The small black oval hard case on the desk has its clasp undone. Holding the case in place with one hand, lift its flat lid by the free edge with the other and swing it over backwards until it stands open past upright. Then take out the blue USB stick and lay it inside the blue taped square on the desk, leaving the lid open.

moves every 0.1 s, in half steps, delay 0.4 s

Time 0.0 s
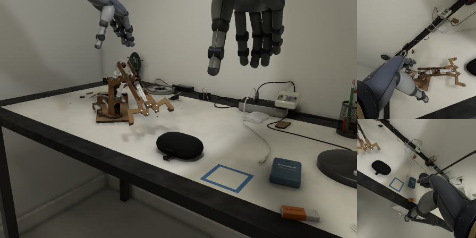C519 R519513356500600500556500583096t515488623i521606624m504606625r487607622l472604602e506478256 L457517452500600500444500417096t515512623i521394624m504394625r487393622l472396602e363466447

hold
Rm500498500
Ri498500500m500481499r500489501l500498501
Ri496500500m500456485r500458494l502476507
Ri495500500m502444462r502436467l506446496
Ri496500500m502457456r503447447l507438468
Rm502481467r502475452l504460454
Rm501495486
Rm500498493l501500485
Rm500500495r500500498l501500497
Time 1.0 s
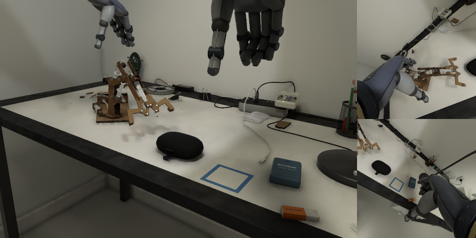C519 R519513356500600500556500583077t515488623i517605624m505554601r488552605l476565606e506478256 L457517452500600500444500417096t515512623i521394624m504394625r487393622l472396602e363466447

Rl501500498 Lt507496501i500497499m500499500
Lt537474501i501491496m500491499r500496499
Rr500500499l500500498 Lt558443487i503475486m500478495r499487495l497496497
Rl500500498 Lt552417467i505469479m500461482r497472485l494491493
Lt513410453i505469475m500464479r495469480l490484486
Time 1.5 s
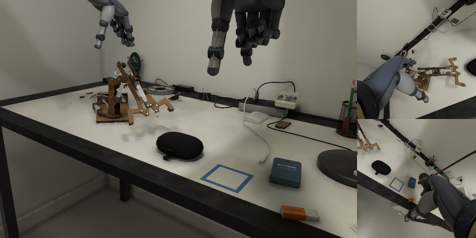C519 R519513356500600500556500583072t515488623i515605624m506543575r490540567l479539563e506478256 L457517452500600500444500417096t515512623i521394624m504394625r487393622l472396602e363466447

Lt487436462m501480487l491484485
Lt479467481i501497496m501493493r498491492l494492492
Lt487489495i500501501m500501501l497497497
Lt494503506i501511511m500524515r501513510l499501500
Lt490511513i502517513m500581514r503556520l502525513
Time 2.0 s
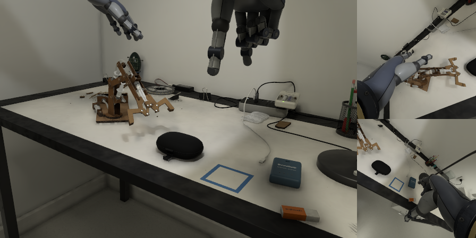C519 R519513356500600500556500583072t515488623i515605624m506544574r490540566l478539560e506478256 L457517452500600500444500417047t577418586i526360601m504353608r484363605l465386596e363466447

Lt483518516i503519514m501605475r506596494l511567505
Lt475517512i502521512m501582446r507589454l516578472
Lt482512507i501511506r503550439l513554453
Lt491505502i500510504r501511459l507517458
Lt498503500m500500493l503500484
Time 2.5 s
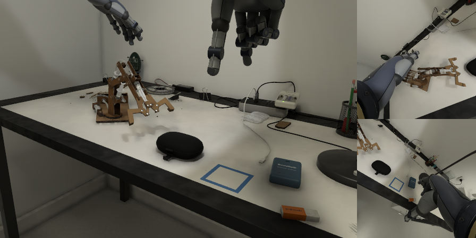C519 R519513356500600500556500583072t515488623i515605624m506544574r490540566l478539560e506478256 L457517452500600500444500417004t554406586i528372612m504403626r485392619l463395601e363466447

Rt500502501i500498501 Lt500502501m500499495r500499496l501499494
R500502507502500504500 L499504486504508500500t500502500l500499497
R505506519506502506500 L497510463513520501500m500499497
R507510530510504511500 L495514450520526503500
R508514537512504514500 L496514449524528503500
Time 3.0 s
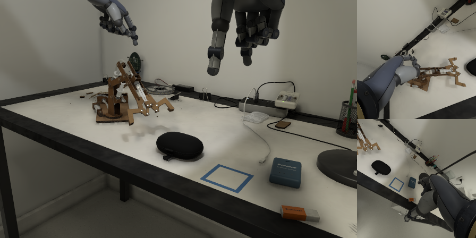C519 R519513356500600500556500583072t515488623i515605624m506544574r490540566l478539560e506478256 L457517452500600500444500417000t533420595i529390621m505461568r490463560l478463557e363466447

R507514539514504516500 L499514452524530503500t499500500
R509514538514506516500 L498514457522532502500
R508514537516506517500 L498514461522532502500
R506514536516504517500 L497512466521530504500
R505514534516504517500 L500512465521530504500
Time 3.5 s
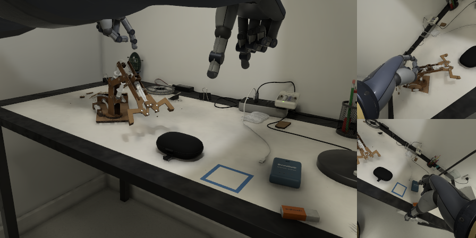C519 R520515363491599508558499581069t515490624i515603625m506544574r490540566l478539560e511485260 L456519442500599516428511431000t533422595i529390621m505460564r490462559l478462555e362465447

R506514532515506518500 L502512466522532502500
R505516531515506518500 L501512468522532502500
R504516533516504517500 L503512469522530502500
R504514533516504517500 L504510470522530502500
R505516531514506516500 L506510471521530504500
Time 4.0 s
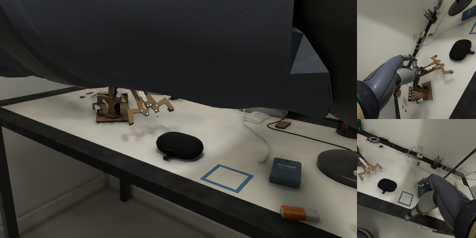C519 R521519374476595522562498578069t515490624i515603625m506544574r490540566l478539560e514493265 L456523433505593536411521459000t532422595i529390621m505460564r490462559l478462555e363465446

R505518531514506516500 L509510470524530503500
R502518532516506517500 L509510470524530503500
R502518532516506517500 L511510470522532502500
R501520533516504517500 L514510469522532502500
R501522533515504518500 L516512470521530504500
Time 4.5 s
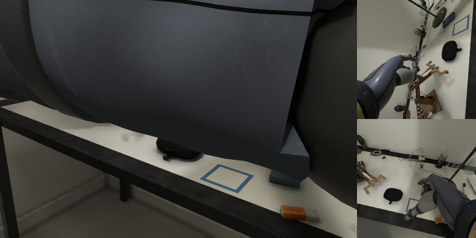C519 R522523383463586536566498575069t515490624i515603625m506544574r490540566l478539560e516500268 L458525425515584552403524491000t532422595i529390621m505460564r490462559l478462555e365465446

R498524534515506518500 L519512469521530504500
R497526536516506517500 L521514469522532502500
R494530536514506516500 L525516466522532502500
R493532535511504513500 L532522470522530502500e538502488
R491530530508502510500 L542528474522530502500e540510489
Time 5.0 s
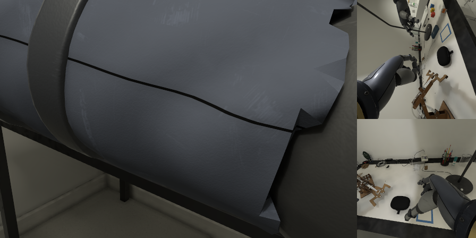C519 R522528392451572549570499572069t515490624i515603625m506544574r490540566l478539560e517508272 L462528417530572563405519524000t532422595i529390621m505460564r490462559l478462555e370464445

R490528524 L544532482518524501500e528552508
R490524517502502501500 L541532494509516501500e509606527
R493512512 L526524507e491604530
R494504506 L509512508e491556515
L502500501501500498500
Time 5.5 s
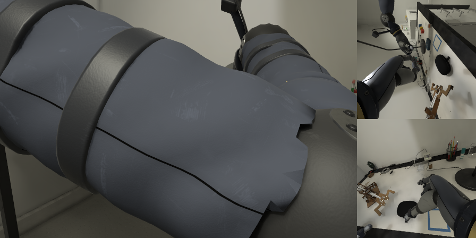C519 R520535401445561557572500569069t515490624i515603625m506544574r490540566l478539560e517519278 L471532410546560566414510551000t532422595i529390621m505460564r490462559l478462555e379466442

hold
hold
hold
R500502500 L499502502
R500510500e500508500 L498508499e500508500
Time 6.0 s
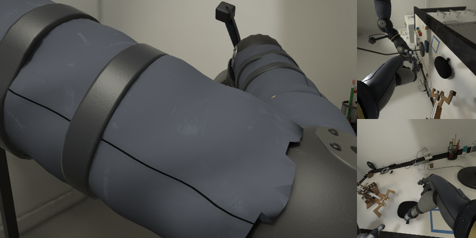C519 R518538404445560558573500569069t515490624i515603625m506544574r490540566l478539560e516522280 L477537410550557565418507557000t532422595i529390621m505460564r490462559l478462555e380483446

R500522500e500522500 L500522500e500522500
R500536500e500536500 L500538500e500536500
R500548500e498544499 L500548500e502546501
R500552500e498544499 L500550500e499556502
R500548500e500544500 L500546500e499552502
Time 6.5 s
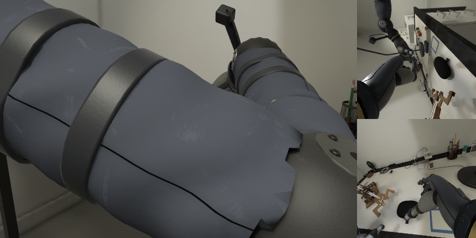C519 R518540404445560558573500569069t515490624i515603625m506544574r490540566l478539560e516523280 L477539410550557565418507557000t532422595i529390621m505460564r490462559l478462555e380484446

R500542500e500544500 L499544502e500544500
R498542499e500544500 L500544500e501538498
R498542499e500546500 L500544500e501540498
R500544500e500546500 L498544499e500542500
R500542500e500544500 L498542499e500542500
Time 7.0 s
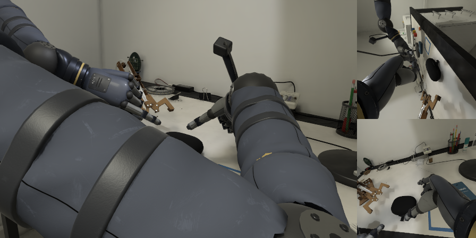C519 R518553404445560558573500569069t515490624i515603625m506544574r490540566l478539560e516534280 L477552410550557565418507557000t532422595i529390621m505460564r490462559l478462555e380497447

R500532500e502540501 L500532500e498534499
R500518500e502526501 L500518500e498520499
Le501506498
hold
hold
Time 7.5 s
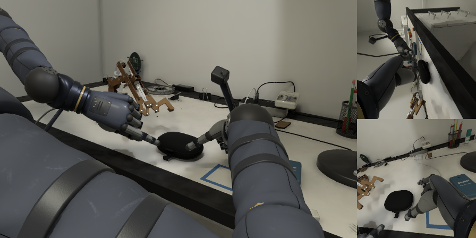C519 R518565404445560558573500569069t515490624i515603625m506544574r490540566l478539560e516546280 L477564410550557565418507557000t532422595i529390621m505460564r490462559l478462555e380508446

hold
hold
R500498500 L500498500
Re502506501 Le497502501
Re503514502 Le496504500
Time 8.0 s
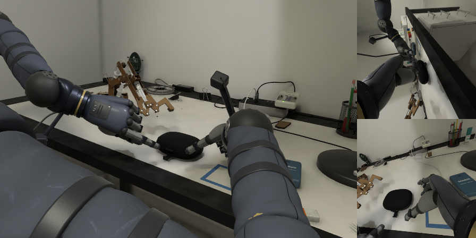C519 R518566404445560558573500569069t515490624i515603625m506544574r490540566l478539560e516549280 L477565410550557565418507557000t532422595i529390621m505460564r490462559l478462555e380510446

Re503522502 Le494506499
Re504524505 Le495504497
Re504526505 Le493506496
Re504526505 Le493506496
Re504522505 L500500500e493506496
R498500499e502516504 Le495504497
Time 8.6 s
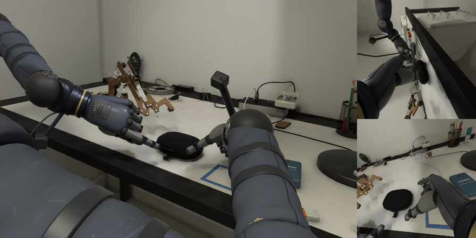C519 R518566404445560558573500569069t515490624i515603625m506544574r490540566l478539560e517552280 L477565410550557565418507557000t532422595i529390621m505460564r490462559l478462555e379511446

Re502510501
hold
hold
hold
R489512514500498500500 L502512508
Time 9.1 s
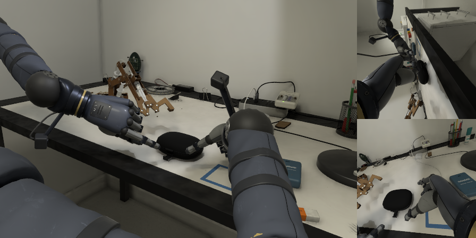C519 R518566404445560558573500569069t515490624i515603625m506544574r490540566l478539560e518558281 L477565410550557565418507557000t532422595i529390621m505460564r490462559l478462555e378513445

R479524527 L505522515
R473532533500498500500 L507526519499498502500
R470532531 L510522518
R473526526501498498500 L509518512502498501500
R481520519 L505514510
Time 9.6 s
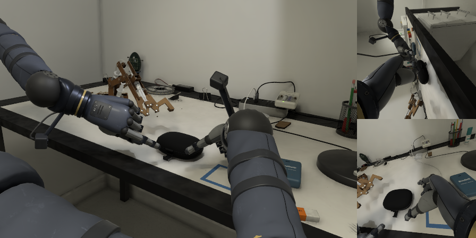C519 R517566404445560558572500569069t515490624i515603625m506544574r490540566l478539560e518560282 L477565410550557565418507557000t532422595i529390621m505460564r490462559l478462555e378514445

R491510511 L503508507
hold
hold
L498500499
Rt500506501i500496501
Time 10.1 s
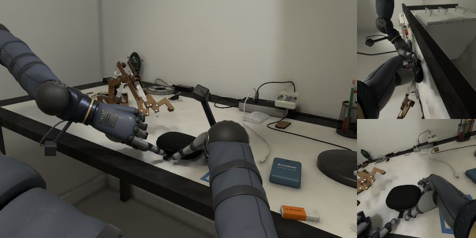C519 R511574412444560557571500570069t515490624i515603625m506544574r490540566l478539560e517567289 L479571414549557566417506556000t532422595i529390621m505460564r490462559l478462555e378517446

Rt500513501i500488501
hold
hold
Rt500506499i500494499
Rt500502499i500497499
Rt500500499i499500500
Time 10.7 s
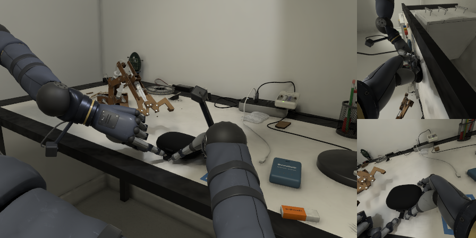C519 R510574412444560557571500570061t515495625i515597626m506544574r490540566l478539560e517568290 L479571415549557566417506556000t532422595i529390621m505460564r490462559l478462555e378518446

Rt500505501i500497501m500500499r500501499l501500498
Rt500507501i500495501m500500497r500500497l501500497
Rt501509500i501492500
Rt501508500m500500497r500500497l501500497
Rm500500497r500500497 L502500501
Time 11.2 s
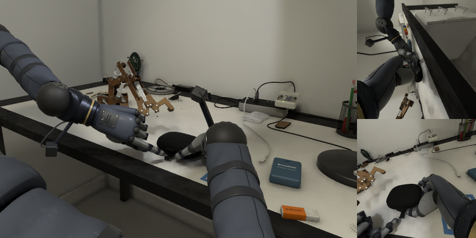C519 R510574412444560557571500570050t515502624i515590625m506544574r490540566l478539560e517568290 L479571415549557566417506556000t532422595i529390621m505460564r490462559l478462555e378518446

Rm500500497l501500498 L510504503498498499500
Rm500500497r500500497l500500498 L517506506498496499500
L518506509
Rm500500497r500501498l500501498 L511504509
L505502508
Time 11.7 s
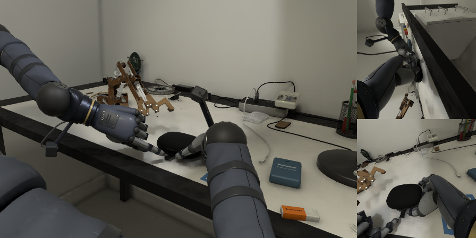C519 R510574412444560557571500570048t515504624i515589625m506544570r490540562l479539556e517568290 L480571415549557566417506556000t532422595i529390621m505460564r490462559l478462555e378518446

L503498507
Rm500500499r500501499l500501499 L501494505
L502490504
L502486504
Rt500507500r500501499 L503482507
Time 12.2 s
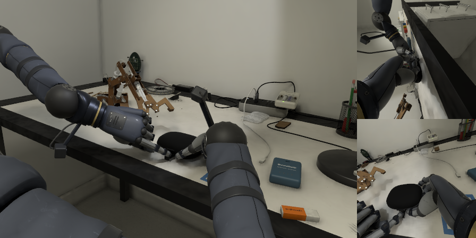C519 R510574412444560557571500570048t515504624i515589625m506544566r490540559l479540553e517568290 L483573417548558566416507554000t532422595i529390621m505460564r490462559l478462555e380519446

L505476508i499500501
L506470509
L507462511
L510456515i499500500
L514452523
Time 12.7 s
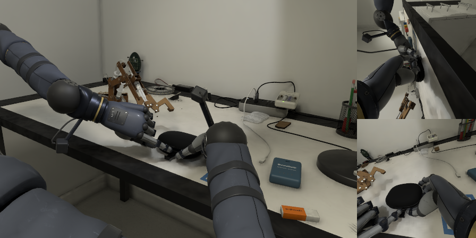C519 R510574412444560557571500570048t515504624i515590625m506544565r490541558l478541553e517568290 L484570418548558566416507554000t532422595i530390621m505460564r490462559l478462555e380517445

L521452531
L526458539
L526466542e503456480
L526474542e505458480
L524480541i501500500e509468482
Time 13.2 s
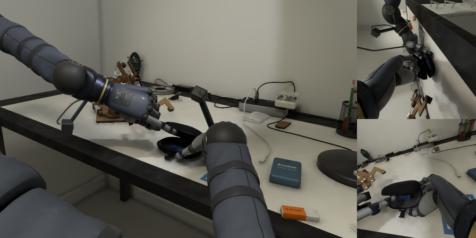C519 R510574412444560557571500570048t515504624i515590625m506544565r490542557l478541552e517568290 L486559422548558566416507554000t532422595i528390622m505460564r490462559l478462555e378509444

L521492534e509478485
L515496525e510484487
L510498515e506494494
L505498510e504498498
L503502507e503502499
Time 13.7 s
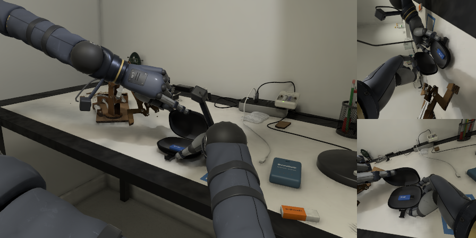C519 R510574412444560557571500570048t515504624i515590625m506544565r490542557l478541552e517567290 L493551433548558566416507554000t532422595i528390622m505460564r490462559l478462555e378499439

Le502502501
hold
hold
Rt499505500i500494500 L486504477
Rt500502500i500498500 L473510456
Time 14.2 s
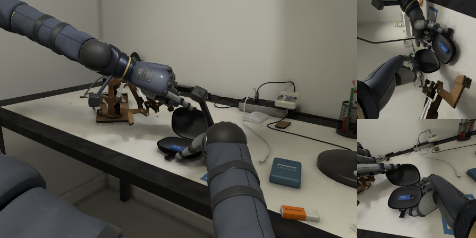C519 R510574412444560557571500570048t515504624i515590625m506544565r490542557l478541552e517567290 L496550438548558566416507554000t532422595i529390622m505460564r490462559l478462555e380497437

Rt500499500i500501500 L460518438
Rt500498500i500503500 L454530430500498500500
Rt500497500i500503500 L452546429
R502500497t500497500i500503500 L460558436
R513500487m500500502r500499502l500499501 L476566459
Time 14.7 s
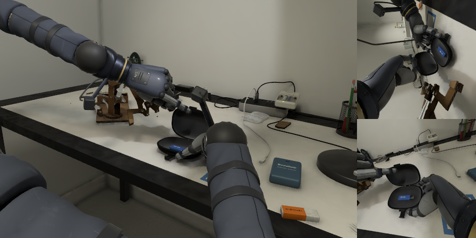C519 R510574412444560557571500570048t515504624i515589625m506544565r490542557l478541552e517567290 L494551434548558566416507554000t532422595i529390622m505460564r490462559l478462555e379498439

R526498473498500499500m500499505r500499504l501498503 L492564483
R532490466494498494500m500500506l501497503 L499552497
R531480468490494489500m500500506l500499505 L501534503
R521470477484490483500m500500505r500500502 L501516503
R507466488480486479500r500500502
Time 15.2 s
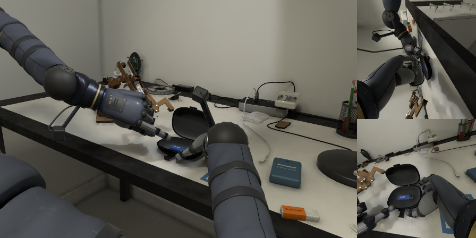C519 R511574411444560557571500570054t515500624i515594625m506544565r490542558l478541553e517566288 L483564416547558567416507553000t532422595i529390622m505460564r490462559l478462555e380507442

R500464493479486478500
R499464495482488480500r500500502l501500501
R499476497489494487500
R498492499496498495500r500500502
hold
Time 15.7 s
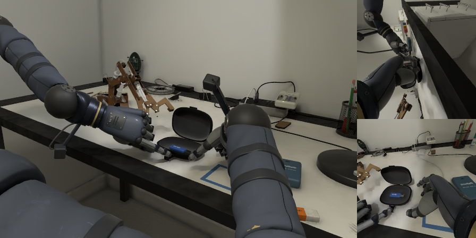C519 R518570404448570548567499574054t515500624i515594625m506543573r490541562l478539558e519559286 L483572416547558567416507553000t532422595i529390622m505460564r490462559l478462555e382513443

R500500500
R499498502498500499500t500505500i500495500r500499501
R487496511494498494500t500513500i500487500
R473494521489498487500i500487500
R463492529483498478500t500512500i500487500
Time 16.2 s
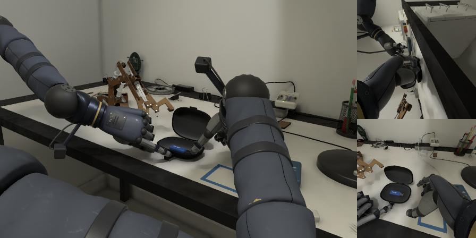C519 R518565403454581536562500579054t515500624i515594625m506543574r490541565l479539559e521557291 L483572416547558567416507553000t532422595i529390622m505460564r490462559l478462555e382513443

R459492533479498473500t500511500i500488500
R458492535480496471500t500510500i500488500
R458496535480496471500t500509500i500495500
R463510538483498478500t500502500i500496500
R467524539489498484500t500502500
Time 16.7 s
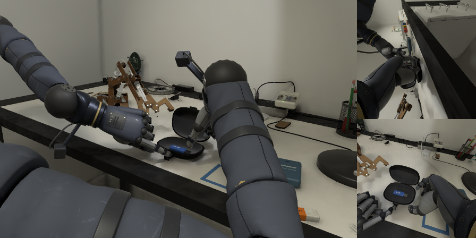C519 R512564407464589527561500580032t515514624i515579625m506543574r491540566l479539559e522557300 L483572416547558567416507553000t532422595i529390622m505460564r490462559l478462555e382513443

R480538530494498491500i500497500
R491546518t501506499i501493499m500500498r500501498l500501498
R497540510t500501500i500499500m500501500r499500500l500500501
R497526505t500505499i500495499m500500499r500500499l500500499
R496514502t500499500i499503500m500500502r500500501l500500501
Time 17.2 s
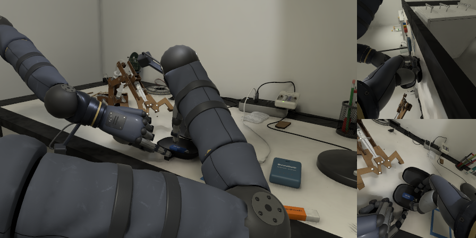C519 R503567416483598513558500581019t515523624i515570625m506543574r491540566l479539559e522556321 L483572416547558567416507553000t532422595i529390622m505460564r490462559l478462555e382513443

Rm500500501
Rt500498501
hold
Rt500503500i500498500
Rt500505500i500497500
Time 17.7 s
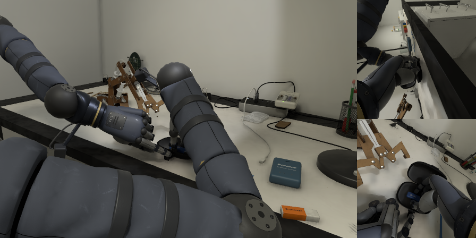C519 R502575419483598512558500581014t515527624i515567625m506543574r490540565l479539559e520560322 L483572416547558567416507553000t532422595i529390622m505460564r490462559l478462555e382513443

Rt500506500
Ri500497500
Rt500504500i500497500
Rt500504500i500497500
Rt500504500i500496500
Rt500505500
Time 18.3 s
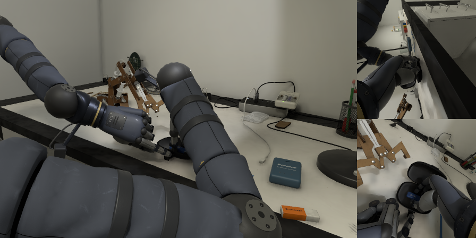C519 R502574418483598512558500581010t515530624i515566625m506544574r490540566l479539559e520560322 L483572416547558567416507553000t532422595i529390622m505460564r490462559l478462555e382513443

Rt500502499i500499500
Rt500506497i501495498m500500498r500500499l500500499
Rt501510496i502490497m500500497r500500497l501500497
Rt501511497m500500497
Rt501510497i501490497m500500497r500500497
Rm500500497r500500497l501500498
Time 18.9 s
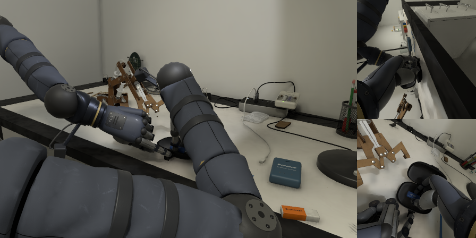C519 R502574418483598512558500581005t515533625i515564626m506544574r490540566l479539559e520560322 L483572416547558567416507553000t532422595i529390622m505460564r490462559l478462555e382513443

Rm500500497l500500498
Rm500500497r500500497l500500498
Rm500500497r500500497l500500498
hold
R500496500m500500497r499501497l500501498
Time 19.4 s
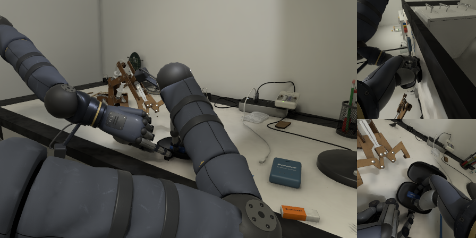C519 R502574418483598512558500581004t515535624i516563625m506544570r490540562l479539556e520560322 L483572416547558567416507553000t532422595i529390622m505460564r490462559l478462555e382513443

R500492500
R500484500
R500474500m500501498r500501499l500501499
R500460500
R498452499
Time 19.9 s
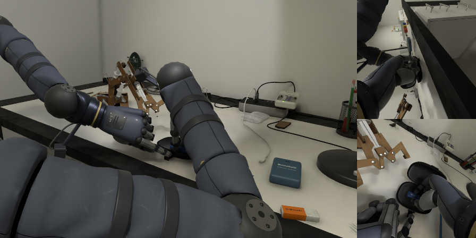C519 R502574418483598512558500581004t515535624i515563625m506544565r490541558l479540553e520560322 L483572416547558567416507553000t532422595i529390622m505460564r490462559l478462555e382513443

R498466499r500502499l500501499
R500488500
hold
hold
R512492484 L498492499
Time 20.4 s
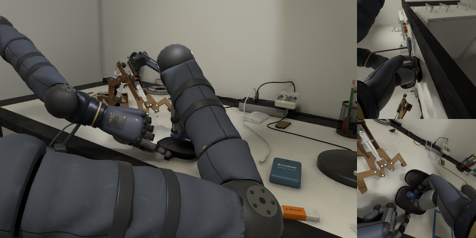C519 R502565418483598512558500581004t515535624i515563625m506545563r490542556l478541551e521556325 L483572416547558567416507553000t532422595i529390622m505460564r490462559l478462555e382513443

R528486466 L495482497
R544488447e514484438 L492474490
R555492437 L487468483
R561498430 L475464476
R562504425 L464464471
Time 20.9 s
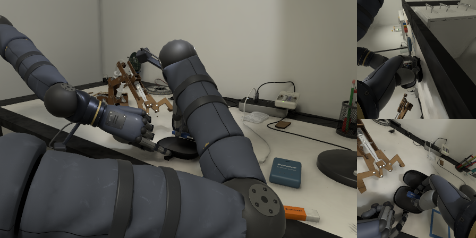C519 R504563416483598512558500581004t515535624i515563625m506545563r490543556l478542551e521555324 L483571416547558567416507553000t532422595i529390622m505460564r490462559l478462555e382513443

R561518427 L454466472
R556530435 L450466474
R539544456 L451470480
R522550476 L458478484
R508544491 L470484489e483476494
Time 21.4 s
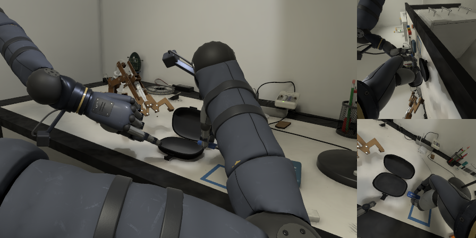C519 R520563398483598512558500581004t515535624i515563625m506545563r490543556l478542551e524552303 L476562410547558567416507554000t532422595i529390622m505460564r490462559l478462555e379505442

R502530497 L477488491
R501514498 L487494494
R500504500
hold
hold
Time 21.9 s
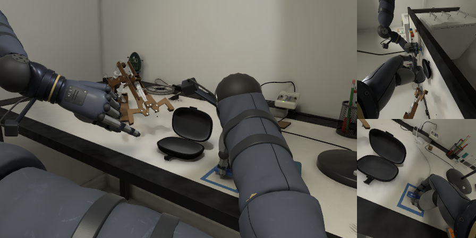C519 R527574390483598512558500581004t515535624i515563625m506545563r490543556l478542551e522551287 L465556405547558567416507554000t532422595i529390622m505460564r490462559l478462555e372498441

Rt500507498i501492498
Rt500502499i500497499
Rt500499500i500501500
Rt500498500i500502500
Rt500497500i500504500
Rt500496500i500504500
Rt500491500i500506500m500499505r500498504l500498504
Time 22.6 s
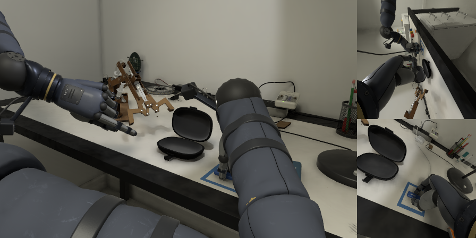C519 R527575390483598512558500581005t515534624i515563625m506545563r490543556l478542551e521551286 L464556405547558567416507553000t532422595i529390622m505460564r490462559l478462555e371497441

Ri500504500m500499506l500499503
Rm500500506r500498507l501498506
Rt500497500m500500506r500500504
R500498500m500500505r500500502l500500503
R499486497m500499504r500500502l500500502
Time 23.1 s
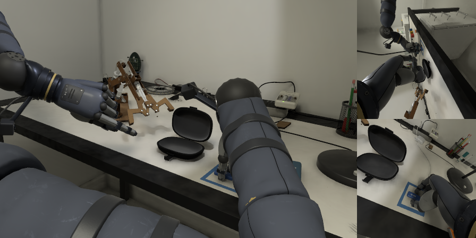C519 R527575390483598512558500581011t515530624i515567625m506545563r490543556l478542551e521551286 L464556405547558567416507553000t532422595i529390622m505460564r490462559l478462555e371497441

R500470496m500500502l500500502
R500450484r500500502
R500434472m500500501r500500502
R502424459
R503422448r500499501l501499501
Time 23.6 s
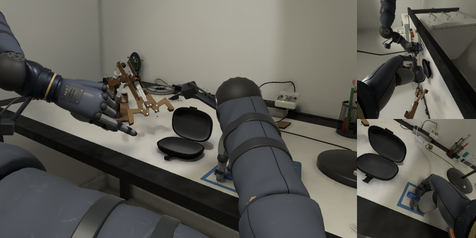C519 R527574390483598512558500581020t515523624i515571625m507544573r490541563l478540557e522551286 L464556405547558567416507553000t532422595i529390622m505460564r490462559l478462555e371497441

R504434451r500499501
R502452462
R502476478
hold
R500500500
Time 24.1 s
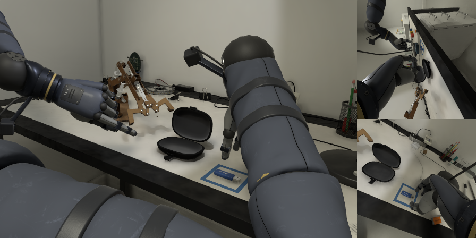C519 R528557381483598512558500581020t515523624i515571625m507543574r490541565l478539559e521544282 L464556405547558567416507553000t532422595i529390622m505460564r490462559l478462555e371497441

hold
hold
hold
hold
hold
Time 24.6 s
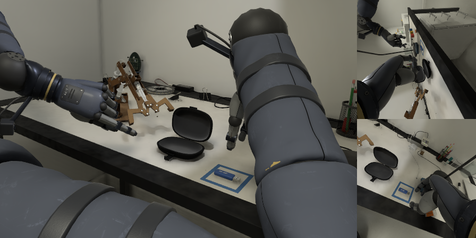C519 R528550375483598512558500581020t515523624i515571625m507543574r490540566l479539560e521541278 L464556405547558567416507553000t532422595i529390622m505460564r490462559l478462555e371497441

hold
hold
hold
hold
hold
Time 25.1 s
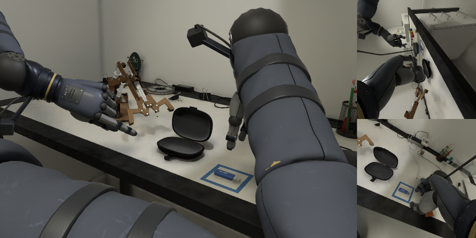C519 R528550375483598512558500581020t515523624i515571625m507543574r490540566l479539560e521541278 L464556405547558567416507553000t532422595i529390622m505460564r490462559l478462555e371497441

hold
hold
hold
hold
hold
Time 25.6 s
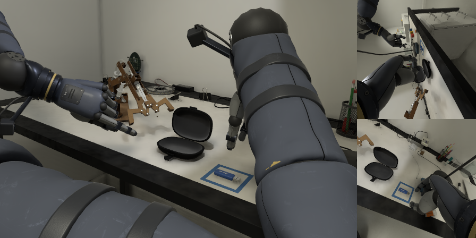C519 R528550375483598512558500581020t515523624i515571625m507543574r490540566l479539560e521541278 L464556405547558567416507553000t532422595i529390622m505460564r490462559l478462555e371497441

done
